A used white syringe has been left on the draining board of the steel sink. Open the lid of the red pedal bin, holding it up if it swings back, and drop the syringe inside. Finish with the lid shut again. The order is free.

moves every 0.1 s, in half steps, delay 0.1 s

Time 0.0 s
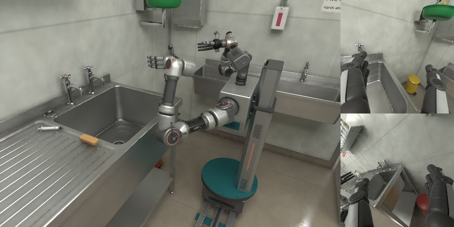C530 R562599676401507491495542591126t500425645i523574647m500574647r477574647e627662730 L491592555449507586585492552126t500576645i523426647m500426647r477426647e501661472

hold
R501496494
R502490484
R503480468
R505472452
R505472452
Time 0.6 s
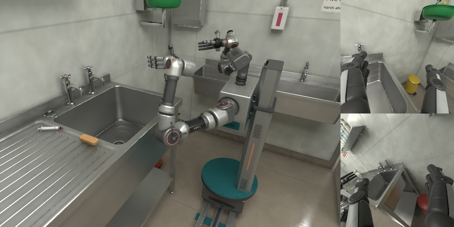C530 R563596671401507491495542591126t500425645i523574647m500574647r477574647e625657730 L491592555449507586585492552126t500576645i523426647m500426647r477426647e501661472

R503478466
R502488482
hold
hold
hold
L504496498
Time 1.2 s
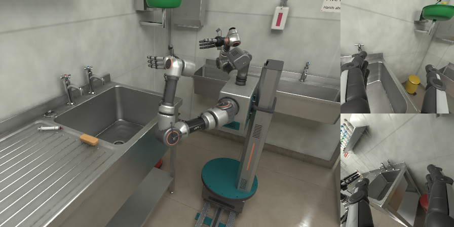C530 R563592665401507491495542591126t500425645i523574647m500574647r477574647e620647728 L491592555449507586585492552126t500576645i523426647m500426647r477426647e501661472

L517480494504506502500
L542456484509514507500
L573430469515524512500
L605410452520532516500e485466527
L638398431524542523500e482452536
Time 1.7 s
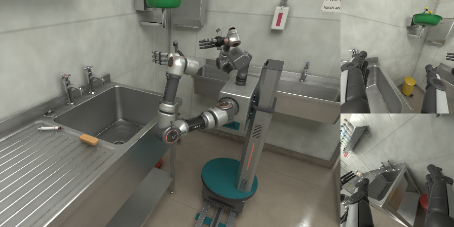C530 R563592665401507491495542591126t500425645i523574647m500574647r477574647e620647728 L500582551458499591591493542126t500576645i523426647m500426647r477426647e500658473

L666398408525552529500e484442537
L691410379526560537500e488436535
L706434350526566545500e494422538
L711468324523570551500e500416536
L700508307520570556500e506410539
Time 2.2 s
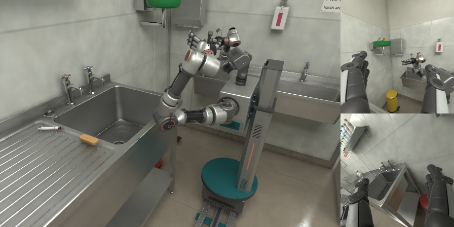C530 R563592665401507491495542591126t500425645i523574647m500574647r477574647e620647728 L549557522510473596598518495126t500576645i523426647m500426647r477426647e497641482

L677546299520570562500e514408538
L644576304516568564500e521410534
R500500500 L605594314512564563500
L569602334508558561500
L540598361507548555500
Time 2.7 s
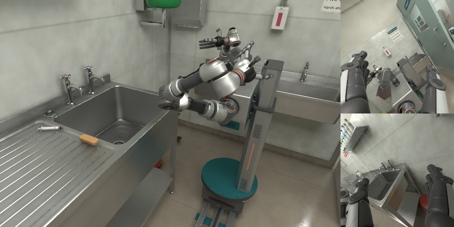C530 R563592665401507491495542591126t500425645i523574647m500574647r477574647e620647728 L594571468576486564554568451126t500576645i523426647m500426647r477426647e502617488

L517584391503540547500
L502564420502530536500
L497542451502520524500
L498520478
hold
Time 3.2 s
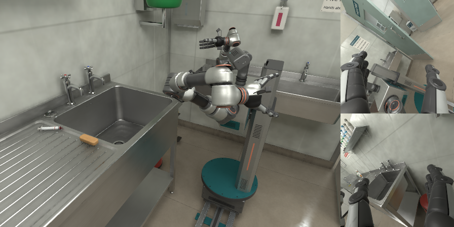C530 R563592665401507491495542591126t500425645i523574647m500574647r477574647e620647728 L599592441592516537508583444126t500576645i523426647m500426647r477426647e509604491

hold
hold
R500498500 L500498500
R500488500e498488500 L500488500e504482504
R500472500e498472500 L500472500e504466504
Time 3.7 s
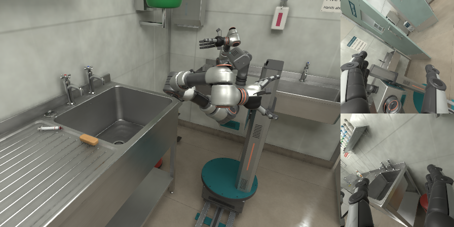C530 R563591665401507491495542591126t500425645i523574647m500574647r477574647e620647728 L599592440592517536506583444126t500576645i523426647m500426647r477426647e509604491

R502460500e498460500 L500460500e502458502
R500454500e498454500 L500454500e502456500
R500454500e498454500 L500454500e500458500
R500464500e502462500 L500464500e498460500
R500480500e504478502 L500480500e498474502
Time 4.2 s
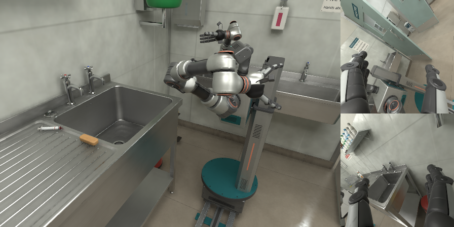C530 R563580665401507491495542591126t500425645i523574647m500574647r477574647e619636728 L599581440592517536506583444126t500576645i523426647m500426647r477426647e510593492

Le498490502
hold
hold
hold
hold
B500501498
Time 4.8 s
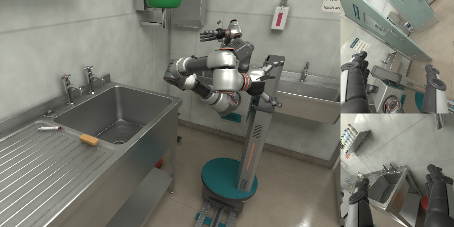C530 R563578665401507491495542591126t500425645i523574647m500574647r477574647e620633728 L599579440592517536506583444126t500576645i523426647m500426647r477426647e509589492

B500504493
B500508485
B500513476
B500518468
B499522461
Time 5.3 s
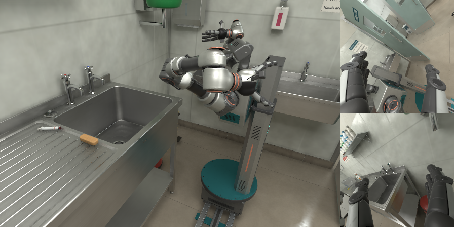C530 R567578664400507497500542591126t500425645i523574647m500574647r477574647e625633725 L590579438594517530503582444126t500576645i523426647m500426647r477426647e504589494

B498527454
B497531447
B495535441
B493538436
B490541432
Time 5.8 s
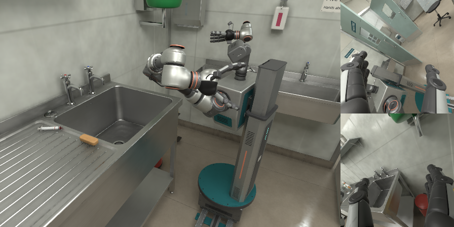C530 R579578659402507517518542589126t500425645i523574647m500574647r477574647e647633708 L557579432598517511492583444126t500576645i523426647m500426647r477426647e485589504

B487544428
B484546424
B480547422
B477547420
B474546419
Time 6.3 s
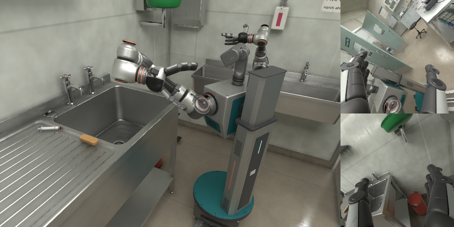C530 R599578641411507544543542580126t500425645i523574647m500574647r477574647e677633670 L512579430597517482476583449126t500576645i523426647m500426647r477426647e465589520

B471544419
B469541421
B467538422
B467535424
R500500500 B467531428
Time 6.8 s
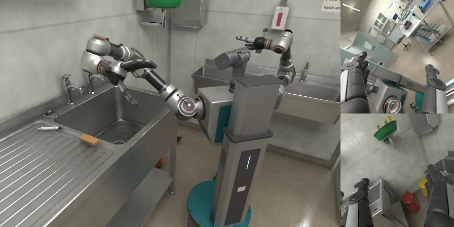C530 R620578611429507570565542563126t500425645i523574647m500574647r477574647e703633615 L474579436587517454462583459126t500576645i523426647m500426647r477426647e455589537

B467526432
B469522437
B471519442
B474516448
B477512454
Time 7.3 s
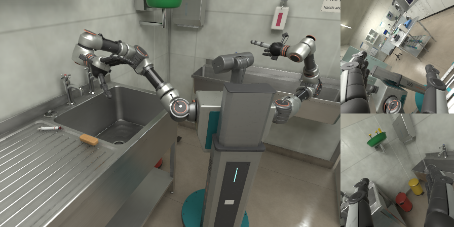C530 R635578583446507584578542547126t500425645i523574647m500574647r477574647e717633563 L453579447574517435453583468126t500576645i523426647m500426647r477426647e457589551

B480509461
B484507469
B489505477
B493503485
B496501493
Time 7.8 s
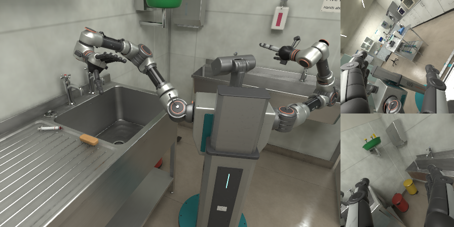C530 R643578564459507591584542535126t500425645i523574647m500574647r477574647e721633533 L443579455564517425449583476126t500576645i523426647m500426647r477426647e462589557

hold
hold
hold
L500500500
hold
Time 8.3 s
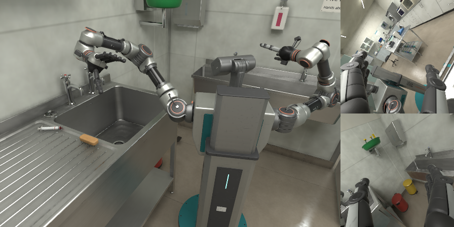C530 R643578563459507591584542534126t500425645i523574647m500574647r477574647e722633531 L442579456564517425449583476126t500576645i523426647m500426647r477426647e463589558

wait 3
Li500497499r500497499
Li500489495r500489495
Li500482491r500482491
Li500481489r500481489
Li500481487r500481487
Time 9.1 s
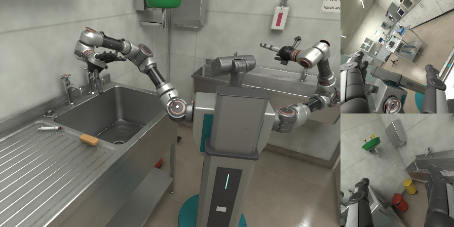C530 R643578563459507591584542534126t500425645i523574647m500574647r477574647e722633531 L442579456564517425449583476126t500576645i523417643m500426647r477417643e463589558

Li500489491r500489492
Li500492493r500492493
Lr500497497
Lt500499500m500501500
L494504503502502500500t500493500m500507500
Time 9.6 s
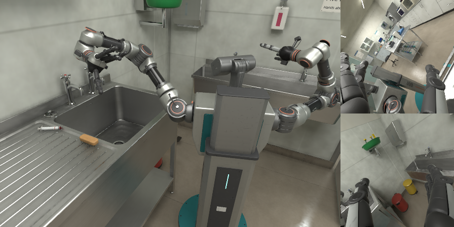C530 R643578563459507591584542534126t500425645i523574647m500574647r477574647e722633531 L442579456564517425449583476126t500576645i523398630m500426647r477400631e463589558

L483512506504504502500t500488500m500512500
L467524513510510503500t500489500m500511500
L448538521516516504500t500490499m500511499
L431552529521522506500t500493500m500511500
L416562534525528509500t500494500m500511500
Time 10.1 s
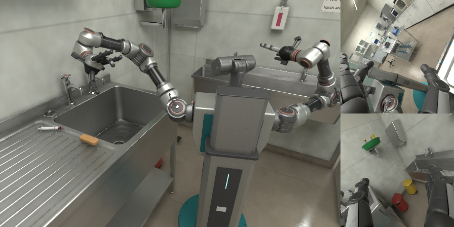C530 R643578563459507591584542534126t500425645i523574647m500574647r477574647e722633531 L435585459558524422446583486106t500563645i523397629m500440647r477401632e464588558

L410566537527530511500t500494500m500512500
L410566537529530511500t500493500m500512497
L410568535531532511500t500492500m500512493
L408568535533534511500t500492499m500513486
L410566535533534511500t500491500m500512487
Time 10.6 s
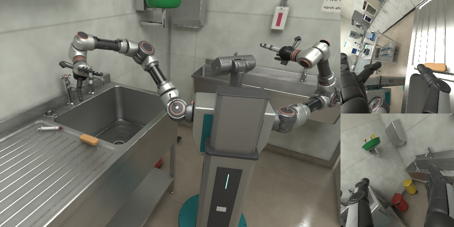C530 R643578563459507591584542534126t500425645i523574647m500574647r477574647e722633531 L410603469532548419440577522079t500555646i523397629m500458644r477401632e466584555

L412564533533536511500t500491497m500510491
L414564532533536513500t500490493m500509496e503464454
L416562532533534513500t500490490m500502499e499464448
L419558530533534513500t500490487m500504499
L423558528533536511500t500489489
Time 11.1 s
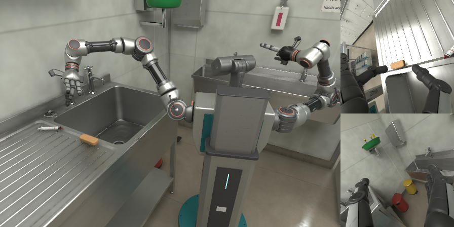C530 R643578563459507591584542534126t500425645i523574647m500574647r477574647e722633531 L385622478502573432447559562049t500540640i523397629m500474631r477401632e465576544

L425556527533536511500t500491493e486486456
L429554523533534513500t500492497e481500472
L434550521531534513500t500504504i500501501m500503499e479502468
L440544518529532511500t500502502i500500501m500501500r500496496e480500462
L455534512523524508500t500497500e483498466
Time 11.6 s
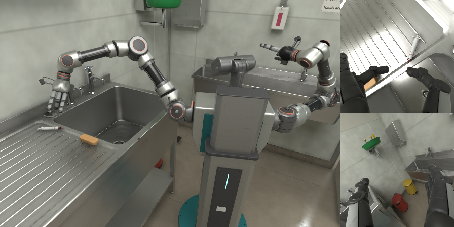C530 R643578563459507591584542534126t500425645i523574647m500574647r477574647e722633531 L364637487476589460468531589035t500529629i523397629m500476630r477401632e459574533

L471522507515516508500m500499501e491496473
L486512503510510505500t500495498e498496484
Li500499499e501498494
Li500498498
hold
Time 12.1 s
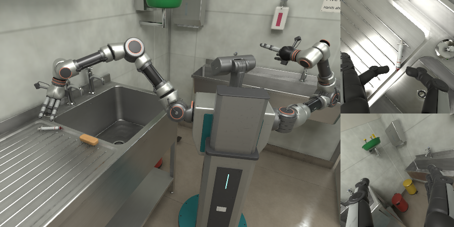C530 R643578563459507591584542534126t500425645i523574647m500574647r477574647e722633531 L357643489468592476480518596033t500526629i523399631m500476631r477401632e456574527

L500500500
L498508498
L494518495500502500500e492508501
L487534493500506500500e483518506
L481548488500510500500e475526510
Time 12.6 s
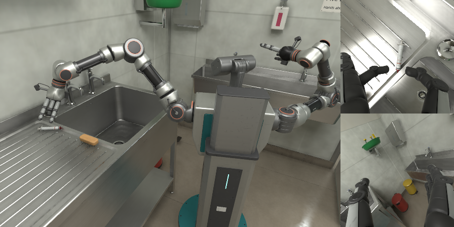C530 R643578563459507591584542534126t500425645i523574647m500574647r477574647e722633531 L356645488467592477481518597032t500526629i523399631m500476631r477401632e455575527

L481554486500510500500e471530509
L483554486500508502500e473528507
L489550491500506502500e479526508
L492544495e483526512
L496538498e484524515
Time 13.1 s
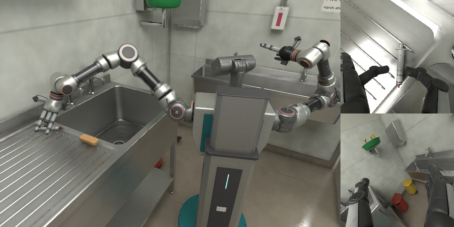C530 R643578563459507591584542534126t500425645i523574647m500574647r477574647e722633531 L352660485465592479488518598032t500526629i523399631m500476631r477401632e448582530

L498528500e489518513
L500518500e493512509
L500512500e495510510
Le495510508
L500512500
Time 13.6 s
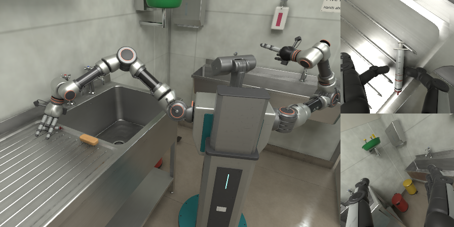C530 R644578563459507591584542534126t500425645i523574647m500574647r477574647e722633531 L351664485465591480488517598032t500525629i523399631m500476631r477401632e446587533

hold
hold
Lt500497501i500498498m500504500r500496497
L500510498t500496501m500505500
L500508498m500505500
L500508498t500496500m500505500
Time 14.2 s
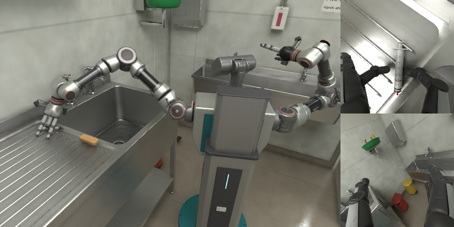C530 R644578563459507591584542534126t500425645i523574647m500574647r477574647e722633531 L351664485464591480488516598030t500525629i523400631m500478631r477400631e446587533

Lt500496500m500505500
Lm500505500
L500506500t500497500m500505500
Lt500497500m500505500
Lt500496500m500505500
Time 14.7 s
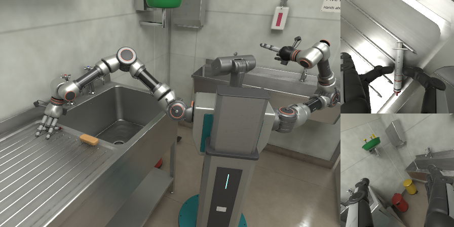C530 R643578563459507591584542534126t500425645i523574647m500574647r477574647e722633531 L351665485465591480488517598016t500519629i523400631m500486631r477397629e446587533

Lt500496500m500502500
Lt500500499i500498498m500503498r500501501
Lt500499498i500501501m500506496r500504504
L498504500i500505504r500506505
L498506500t500498499i500505504m500505498r500507506
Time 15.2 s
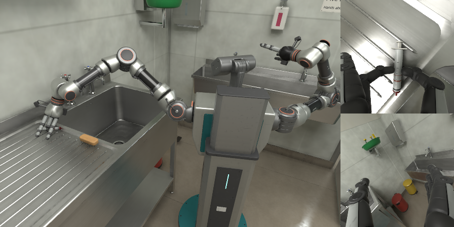C530 R643578563459507591584542534126t500425645i523574647m500574647r477574647e722633531 L352665485465591479488518598012t500517629i523401632m500488631r477398630e446587533

Lr500505504
L498506500i500503502
Lt500497500i500504503m500506498r500502501
Li500505503r500502502
Lt500497499i500506504m500507497r500505503
Li500505503r500507504
Li500506504r500506504
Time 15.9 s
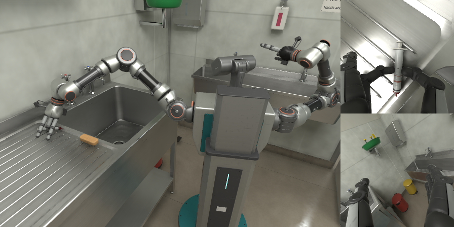C530 R644578563459507591584542534126t500425645i523574647m500574647r477574647e722633531 L351665485465591479488517598011t500517628i523410639m500488630r477408638e445588533

Li500505503r500507504
hold
L500500500
L500492500
L502484500i500502501m500506497r500504502
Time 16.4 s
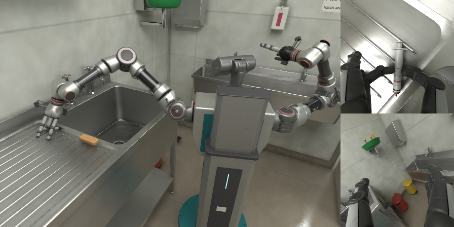C530 R644578563459507591584542534126t500425645i523574647m500574647r477574647e722633531 L351665485465591479488518598011t500517628i523416643m500488630r477416642e445588533

L506470503498502500500t500498500i500500499m500504498r500502501
L512458503498506498500t500499500i500498498r500498499
L521444506494514495500i500495497r500494497
L537436512491524493500i500494497m500503498r500493496
L560428520487534489500i500495497r500494496
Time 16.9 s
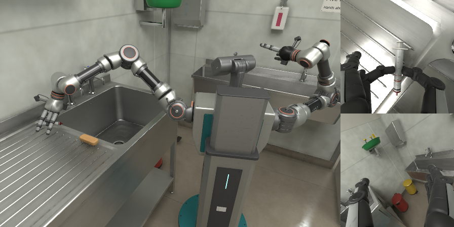C530 R643578563459507591584542534126t500425645i523574647m500574647r477574647e722633531 L354656486465591479494520598011t500518629i523415642m500489631r477416643e450583535

L580428526485538486500
L595440532485536488500t500497498m500504498
L603456535487534489500i500501501m500505498r500501500e599454532
L607468535487532489500i500503502r500503502
L605478535489528489500t500496498i500505503m500506497r500505503
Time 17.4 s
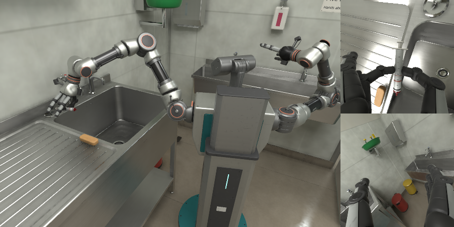C530 R643578563460507591584542534126t500425645i523574647m500574647r477574647e722633531 L377639493466592478528532591011t500518629i523411639m500489630r477411639e472569541

L593488532491522489500i500505503r500506503
L574494524493516491500i500506503r500507503
L549498515497510494500i500505503m500507497r500506503
L527500509498506496500i500505502r500504502
L512500503t500497499m500505498r500502501
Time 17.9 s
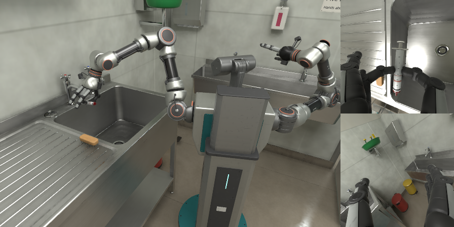C530 R644578563459507591584542534126t500425645i523574647m500574647r477574647e722633531 L399635501468592478547536581011t500517628i523418643m500489630r477419643e495563545

Lt500498500i500498499m500503499r500497499
Li500493497r500493497
Lt500498499i500492496r500492496
Li500493496r500493496 B501499499
B506498495
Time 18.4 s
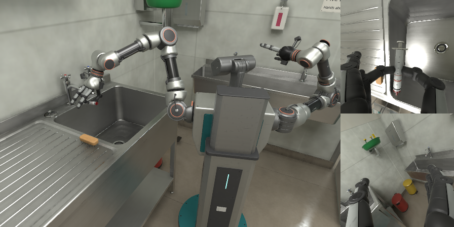C530 R643578563459507591584542534126t500425645i523574647m500574647r477574647e722633531 L401635501469592477548536580011t500518629i523415642m500489631r477415642e496563545

B515495488
B525491480
Li500498499r500498499 B535489473
B543487467
B550486462
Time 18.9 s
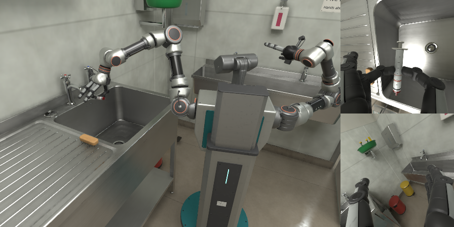C530 R653578568465507593586542529126t500425645i523574647m500574647r477574647e730633532 L407635520468592480553536577011t500518629i523411639m500489631r477411639e505563560

B556486458
B561486455
B564488453
B565491452
B565493453
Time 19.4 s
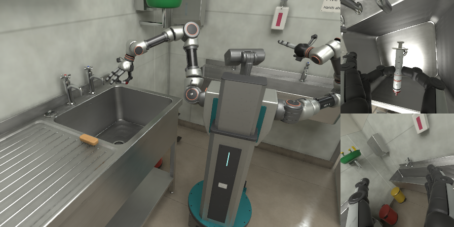C530 R678578583479507597589542516126t500425645i523574647m500574647r477574647e751633536 L428635571465592484564536568011t500518629i523409638m500489631r477409638e534563600

B562495454
B558498457
B552501461
B545502467
B537502473
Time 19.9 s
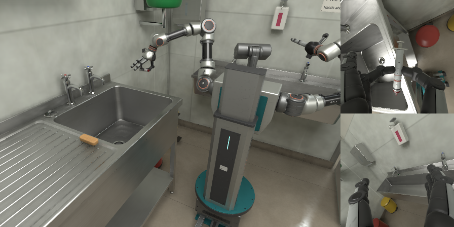C530 R708579599498507600591542499126t500425645i523574647m500574647r477574647e767633539 L460635635462592491575536555011t500518629i523409638m500489631r477409638e565563639

B528502479
B518502486
B508501494
hold
hold
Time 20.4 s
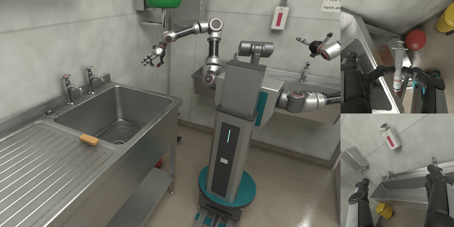C530 R718579604505507600590542493126t500425645i523574647m500574647r477574647e773633540 L473635658462592493579536550011t500518629i523409638m500489631r477409638e578563655

hold
L502500502
hold
hold
hold
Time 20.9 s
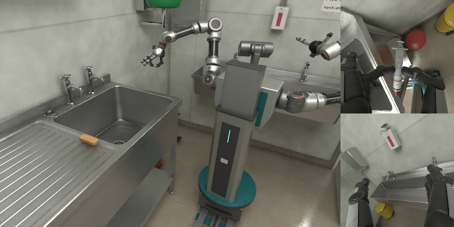C530 R718578604505507600590542493126t500425645i523574647m500574647r477574647e773633540 L473635657462592494579536550011t500518629i523409638m500489631r477409638e578563654

R500502500 L500502500
R500508500e500508500 L500508500e500508500
R500516500e500516500 L500516500e500518500
R500526500e500526500 L500524500e500528500
R500534500e500534500 L500534500e500536500
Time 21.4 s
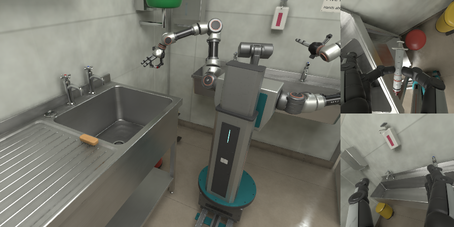C530 R717581604505507600591542493126t500425645i523574647m500574647r477574647e773635540 L473638657462592494579536550011t500518629i523409638m500489631r477409638e578565654

R500542500e500542500 L500544500e500540500
R500550500e500550496 L500550500e498540500
R500548500e500548496 L500548500e498540500
R500544500e500544498 L500544500e500540500
R500542500e500542500 L500542500e500540500
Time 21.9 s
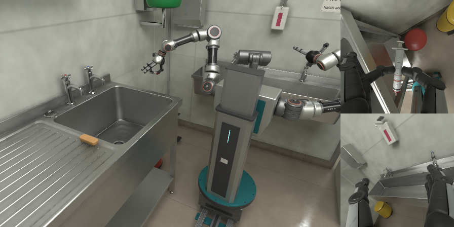C530 R717594604505507600590542493126t500425645i523574647m500574647r477574647e773647539 L473651657462592494579536550011t500518629i523409638m500489631r477409638e578575654

R500540500e500542500 L500542500e500540500
R500538500e500538500 L500538500e500540500
R500540500e500540500 L500538500e500540500
R500538500e500538502 L500538500e502540500
R500540500e500540500 L502540500e500540500
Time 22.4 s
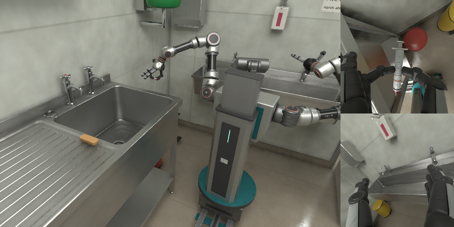C530 R717605604505507600590542493126t500425645i523574647m500574647r477574647e773659539 L473662657462592494579536550011t500518629i523409638m500489631r477409638e577587654

R500540500e500540500 L500538500e500540500
R500540500e500540500 L500540500e500540500
R500538500e500538500 L500540500e500540500
R500538500e500538500 L500540500e500540500
R500540500e500540500 L500540500e500540500
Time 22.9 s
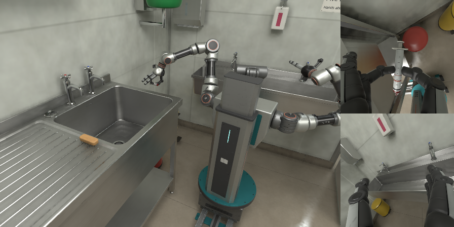C530 R718616604505507600590542493126t500425645i523574647m500574647r477574647e773670539 L473673657462592494579536550011t500518629i523409638m500489631r477409638e578598654

R500540500e500540500 L500538500e500540500
R500538500e500538500 L500538500e500540500
R500540500e500540500 L500540500e500540500
R500540500e500540502 L500538500e500540500
R500538500e500538502 L500538500e500540500
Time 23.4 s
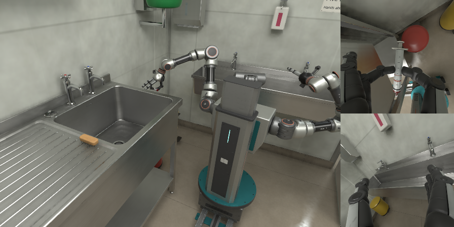C530 R717627604505507600591542493126t500425645i523574647m500574647r477574647e773681539 L473684657462592494579536550011t500518629i523409638m500489631r477409638e578609654

R500538500e500538500 L500540500e500540500
R500538500e500538500 L500538500e500540500
R500530500e500532504 L500530500e502540500
R500520500e499522506 L500520500e502532498
R500510500
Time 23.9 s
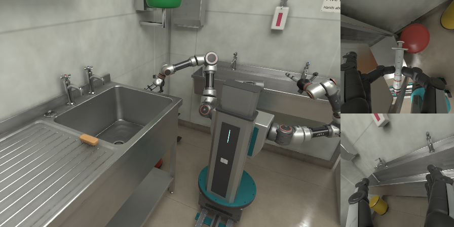C530 R717636604504507600591542493126t500425645i523574647m500574647r477574647e773691540 L473693657462592494579536550011t500518629i523409638m500489631r477409638e578620654

L500502500
hold
hold
hold
L500504500
L499512508
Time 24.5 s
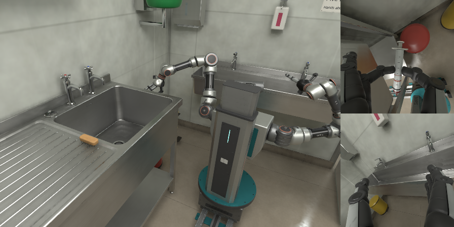C530 R717637604505507600591542493126t500425645i523574647m500574647r477574647e773692540 L473694657462592494579536550011t500518629i523409638m500489631r477409638e578622654

L500524518
L501546532500502500500
L501566546
L502584561498504500500
L501598568498504500500e474530542
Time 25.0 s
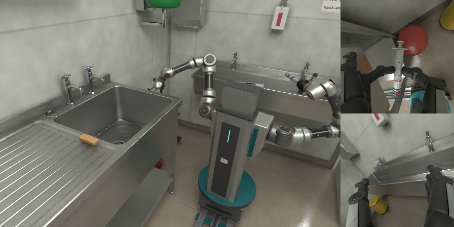C530 R718637604504507600590542493126t500425645i523574647m500574647r477574647e773692540 L473704664462592494579536549011t500518629i523409638m500489631r477409638e576624658

L499604570500504500500t500497498i500501500m500505497r500502501e467534545
L499606570500504500500t500496498i500502501r500503502
L497606570500504502500i500504502m500506497r500505503
L495606572500506502500t500496498i500506504r500506503
L493604572500506500500i500507504r500505503
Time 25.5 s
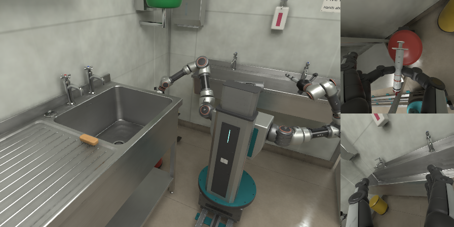C530 R717637604504507600591542493126t500425645i523574647m500574647r477574647e773692540 L473733683462592493581537546011t500517629i523411639m500489631r477412640e566635671

L491604567500504500500i500507504r500506503
L490592559500504500500i500504502r500506503e462560540
L491576551502504500500i500503502r500504502e469554531
L494554536502504500500i500503501r500503501
L496532522
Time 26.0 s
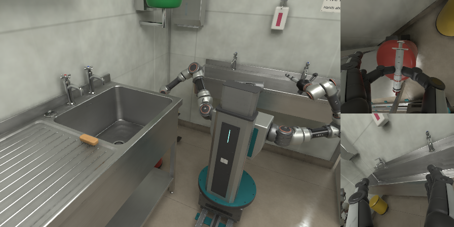C530 R717637604504507600591542493126t500425645i523574647m500574647r477574647e773692540 L470759700462592493583537542011t500517629i523419644m500489631r477420644e555651683

L497512512i500501500
Lt500498499i500497498m500504498r500497498
L500500500i500493497r500493497
Li500492496r500491496
L500502502i500492496r500492496
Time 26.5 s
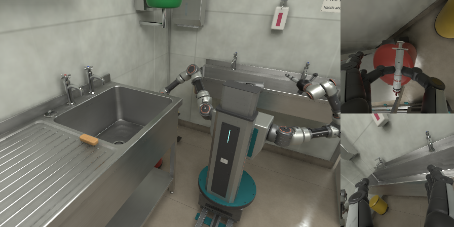C530 R717637604504507600590542493126t500425645i523574647m500574647r477574647e773692540 L470763703462592494583537541011t500517629i523419643m500489631r477419643e553654684

L497510508
L494522516500498502500i500496498m500503498r500496498
L487544529500496502500
L484564541500494502500
L481574548498494502500i500497498r500498499
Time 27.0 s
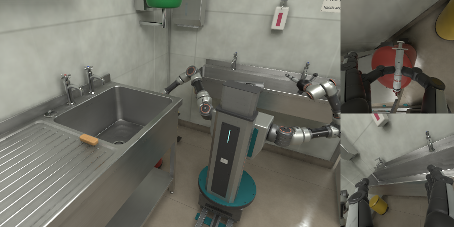C530 R718637604505507600590542493126t500425645i523574647m500574647r477574647e773692540 L468769707461592493582538542011t500517629i523410639m500489631r477410639e552660687

L479576552498494504500
L479578552500494504500t500497499m500505498r500498498
L479580552502494502500e484606520
L479580552502492502500t500496498i500501500m500506497r500501500e483608510
L481580550500494504500i500502501e476608502
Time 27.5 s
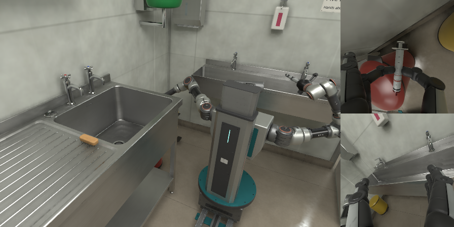C530 R717637604504507600591542493126t500425645i523574647m500574647r477574647e773692540 L462790721460591488578541547011t500517629i523407637m500489631r477409639e549688696

L486578537500496502500i500503502m500507496r500499499e473598493
L492576523i500507504r500498499
L495572508502500500500
L497564494
L494544481502500500500t500495498i500506503m500507497r500499499
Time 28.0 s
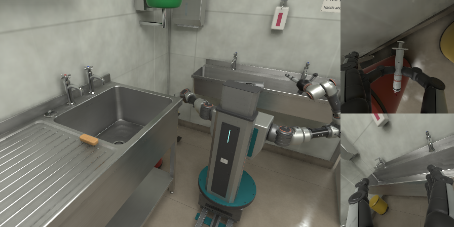C530 R717637604504507600591542493126t500425645i523574647m500574647r477574647e773692540 L459812729459590486576542550011t500517629i523414641m500489631r477413641e542714694

L491524471
L489508465t500496498i500505502m500506497r500499500
L489500465t500498499i500501500m500504498r500496497
L491484473i500495498r500493495
L494468481i500492496
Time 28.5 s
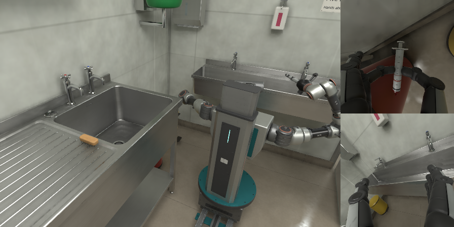C530 R717637604505507600591542493126t500425645i523574647m500574647r477574647e773692540 L457818721459590487576542550011t500517629i523420644m500489631r477413641e539715693

L497458490500498500500i500493496r500498498
L499452494500496500500
L499444494498490500500t500497499m500505498r500500499
L497436492496480500500i500501500m500506497r500501501
L495430489494472497500i500502501r500501501
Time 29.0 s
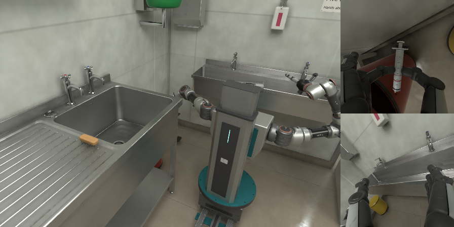C530 R717637604505507600591542493126t500425645i523574647m500574647r477574647e773692540 L456806718460590485574542553011t500517629i523412640m500489631r477412640e541704694

L495428485494468495500t500496498i500503502r500502501
L496428483494466495500i500504502m500507497r500503501
L496428481494466497500i500505503m500507496r500503501
L497438474492464497500t500495498i500506503r500504502
L497448466492464495500i500505503
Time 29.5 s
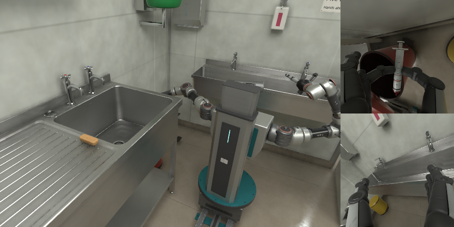C530 R717637604505507600591542493126t500425645i523574647m500574647r477574647e773692540 L455787714469590471556542571011t500517629i523416642m500489631r477418643e543699695

L500458456494464495500
L503466452494466495500
L501470448494466495500i500502501r500501500
L501474446494464495500
L502480444494464497500t500497498i500499499m500505497r500498499
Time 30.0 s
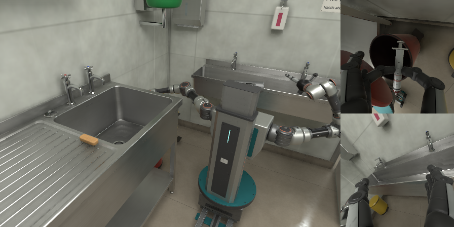C530 R718637604505507600590542493126t500425645i523574647m500574647r477574647e773692540 L455775702484589458531545584010t500517629i523421645m500489631r477422645e539696693

L502490442492468497500i500496498r500495498e481506494
L500512444494474495500i500495497r500493497e483516492
L497532447496478498500i500495498r500494497
L496544455498484498500
L496548461498490498500
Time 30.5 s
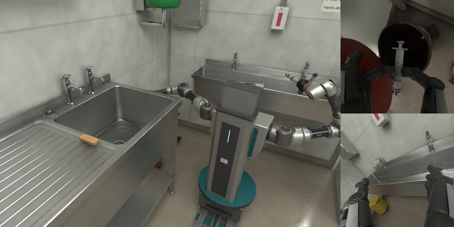C530 R718637604505507600590542493126t500425645i523574647m500574647r477574647e773692540 L456775687499588452510548587011t500517629i523418643m500489631r477419644e534698691

L497540470498492500500
L498528480t500496498m500506497
L499514490500498500500i500501500r500499500
Lt500497498m500505497
Li500499499r500498499
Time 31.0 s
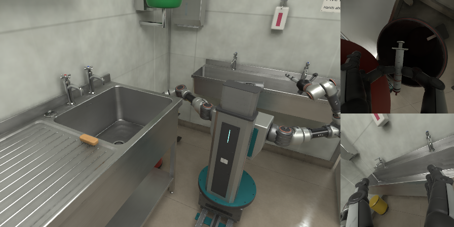C530 R717637604504507600590542493126t500425645i523574647m500574647r477574647e773692540 L455785679504587451503549587011t500517629i523416642m500489631r477417643e530702689

hold
Lt500497499m500504498
Lt500499500i500501500m500501500r500499500
Lt500501500i500501501m500499500r500500501
hold
Lt500502500m500498500r500499499
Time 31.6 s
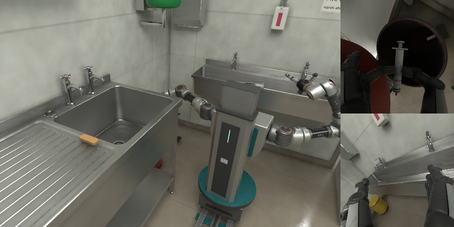C530 R717637604505507600591542493126t500425645i523574647m500574647r477574647e773692540 L455785679504587451503549587012t500518629i523416642m500488632r477417643e530702689

Lt500503500m500497500r500505502
Lt500506500i500497498m500493500r500496497
Lt500506500i500489493m500491499r500486490
L500500498t500503500i500487491r500483489
Li500487491r500484489
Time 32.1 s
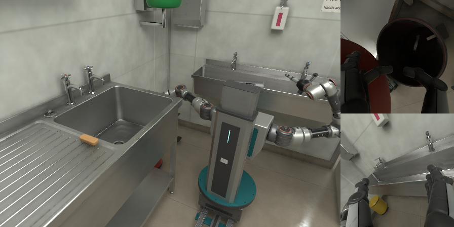C530 R717637604505507600591542493126t500425645i523574647m500574647r477574647e773692540 L455785679504587451503549587023t500522629i523413641m500482631r477417643e530702689

Li500490493r500484487
Lr500484487
Li500497497r500484485
hold
Li500497497r500492492
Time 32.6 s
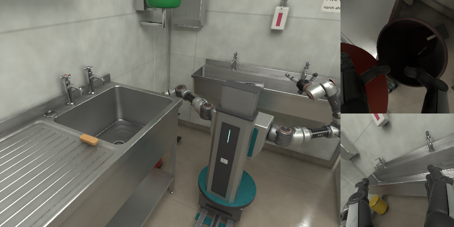C530 R717637604505507600591542493126t500425645i523574647m500574647r477574647e773692540 L455785679504587451503549587028t500524629i523399631m500478631r477398629e530702690

Lr500498497
Li500496496r500499498
L500498502t500501500i500496496
L501492512500502500500r500503504
L504484524502504500500t500502500m500498500r500503503
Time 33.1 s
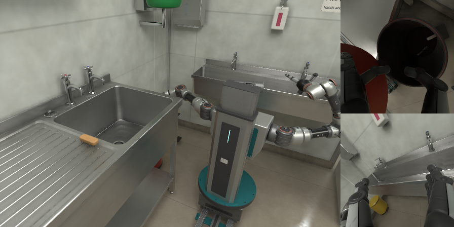C530 R717637604505507600590542493126t500425645i523574647m500574647r477574647e773692540 L455785679504587451503549587028t500524629i523401632m500478631r477392624e530702689

L506472541502508502500r500504504
L506466557502514502500t500502500m500497500
L505474569502522502500t500502500
L505488573504528502500t500502500m500498500
L503506567506532503500t500502500r500501501
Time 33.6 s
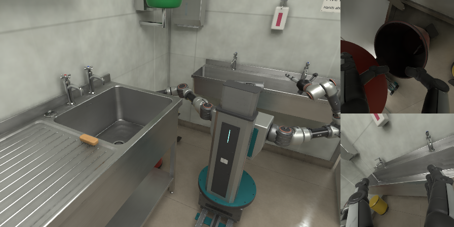C530 R718637604505507600590542493126t500425645i523574647m500574647r477574647e773692540 L456778692497588452512548587033t500526629i523401632m500475631r477396628e534700691

L502520559506534503500t500503500m500498500
L501526552506534503500t500502500
L501530550506534503500t500502500m500498500
L501532550506534505500t500502500
L501536546506534505500r500499499
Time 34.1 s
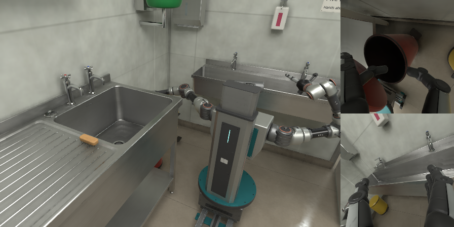C530 R717637604504507600591542493126t500425645i523574647m500574647r477574647e773692540 L456783708481590460538544581038t500528629i523401632m500473631r477398629e538701693

L505546535506534505500
L506556525506532505500
L504562517506530503500
L505564511506528503500
L507564507506526503500
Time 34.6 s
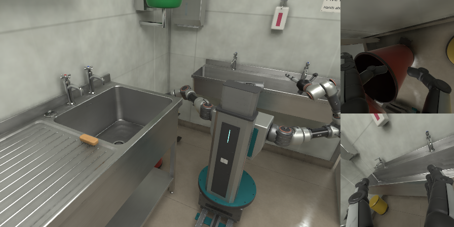C530 R718637604504507600590542493126t500425645i523574647m500574647r477574647e773692540 L457797718467590472561543567040t500530629i523401632m500472631r477397629e542705694

L507564507504526502500
L505560507504524502500
L505554507504522502500
L504536504504514502500
L500518502502506502500
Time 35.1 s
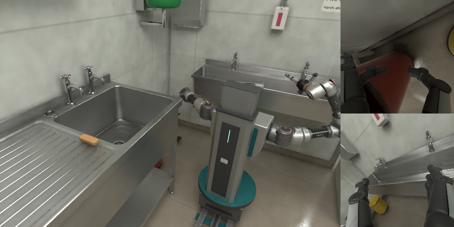C530 R717637604504507600591542493126t500425645i523574647m500574647r477574647e773692540 L459814720460590484574542552040t500530629i523401632m500472631r477397629e541711694

L500510500502502500500
L500508500t500501500m500499500
L500506500
L500506500
L500508500m500499500r500499499
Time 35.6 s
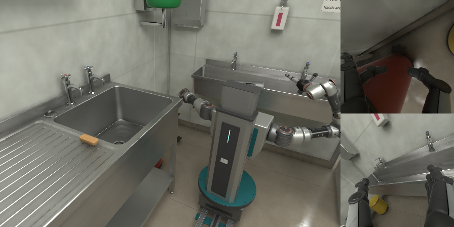C530 R717637604504507600591542493126t500425645i523574647m500574647r477574647e773692540 L459818721459590487575542551041t500530629i523401632m500472631r477398629e540712693

L500508500
L500508500t500501500
L500506500m500499500
L500508500
L500508500t500501501m500499500
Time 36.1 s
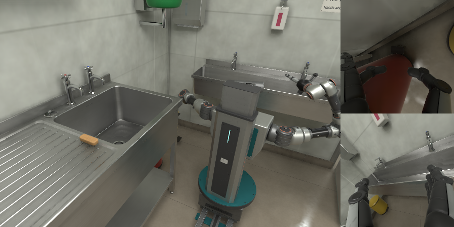C530 R717637604504507600591542493126t500425645i523574647m500574647r477574647e773692540 L459820721459590486575542551042t500531629i523401632m500471631r477397629e540714693

L500508500r500501501
L500508500t500502500m500499500
L500508500t500501500
L500508500
L500506500
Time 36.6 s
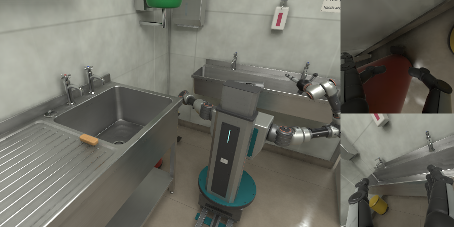C530 R717637604504507600591542493126t500425645i523574647m500574647r477574647e773692540 L459822721459590486575542551045t500532629i523401632m500470631r477397629e539717692

L500504500
hold
hold
hold
L497500512
L493500525t500501500m500499500
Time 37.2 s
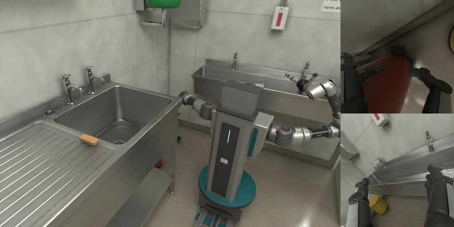C530 R718637604505507600590542493126t500425645i523574647m500574647r477574647e773692540 L459823721459590486575542551045t500532629i523401632m500469631r477398629e539717692

L488498541
L485488549t500502500m500498500e480544480
L491458533t500505506m500493508e498502500
L499428512m500497503
L509414487t500506508m500494509
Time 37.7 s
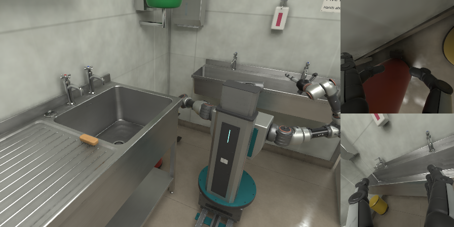C530 R717637604505507600591542493126t500425645i523574647m500574647r477574647e773692540 L456817730459590486575542551053t500535632i523401632m500465635r477398629e537724690

L520416464t500506508m500495507
L528420446t500504506
L533420435
L533422431
L533424431
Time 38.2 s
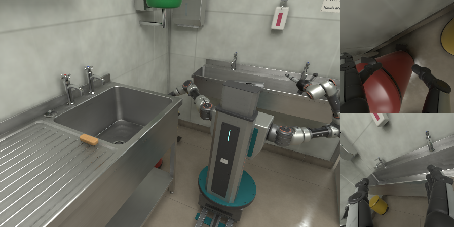C530 R718637604505507600590542493126t500425645i523574647m500574647r477574647e773692540 L462794718459590488576541551066t500542641i523401632m500459643r477398629e548693696

L530432439
L527442448t500500499e529432487
L518460462
L510476477
L505490488
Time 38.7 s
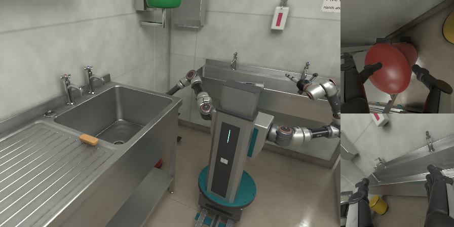C530 R718638604505507600590542493126t500425645i523574647m500574647r477574647e773692540 L469778704459590487575542551066t500542641i523401632m500459643r477398629e554670692

hold
hold
hold
hold
hold
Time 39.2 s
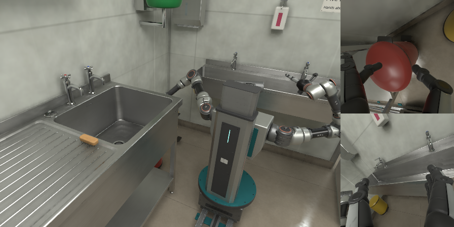C530 R717637604505507600590542493126t500425645i523574647m500574647r477574647e773692540 L470778703459590486575542551066t500542641i523401632m500459643r477398629e555668692

hold
hold
hold
hold
hold
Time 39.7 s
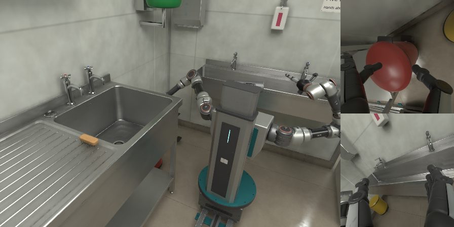C530 R717637604505507600590542493126t500425645i523574647m500574647r477574647e773692540 L470778703459590486575542551066t500542641i523401632m500459643r477398629e555668692

done
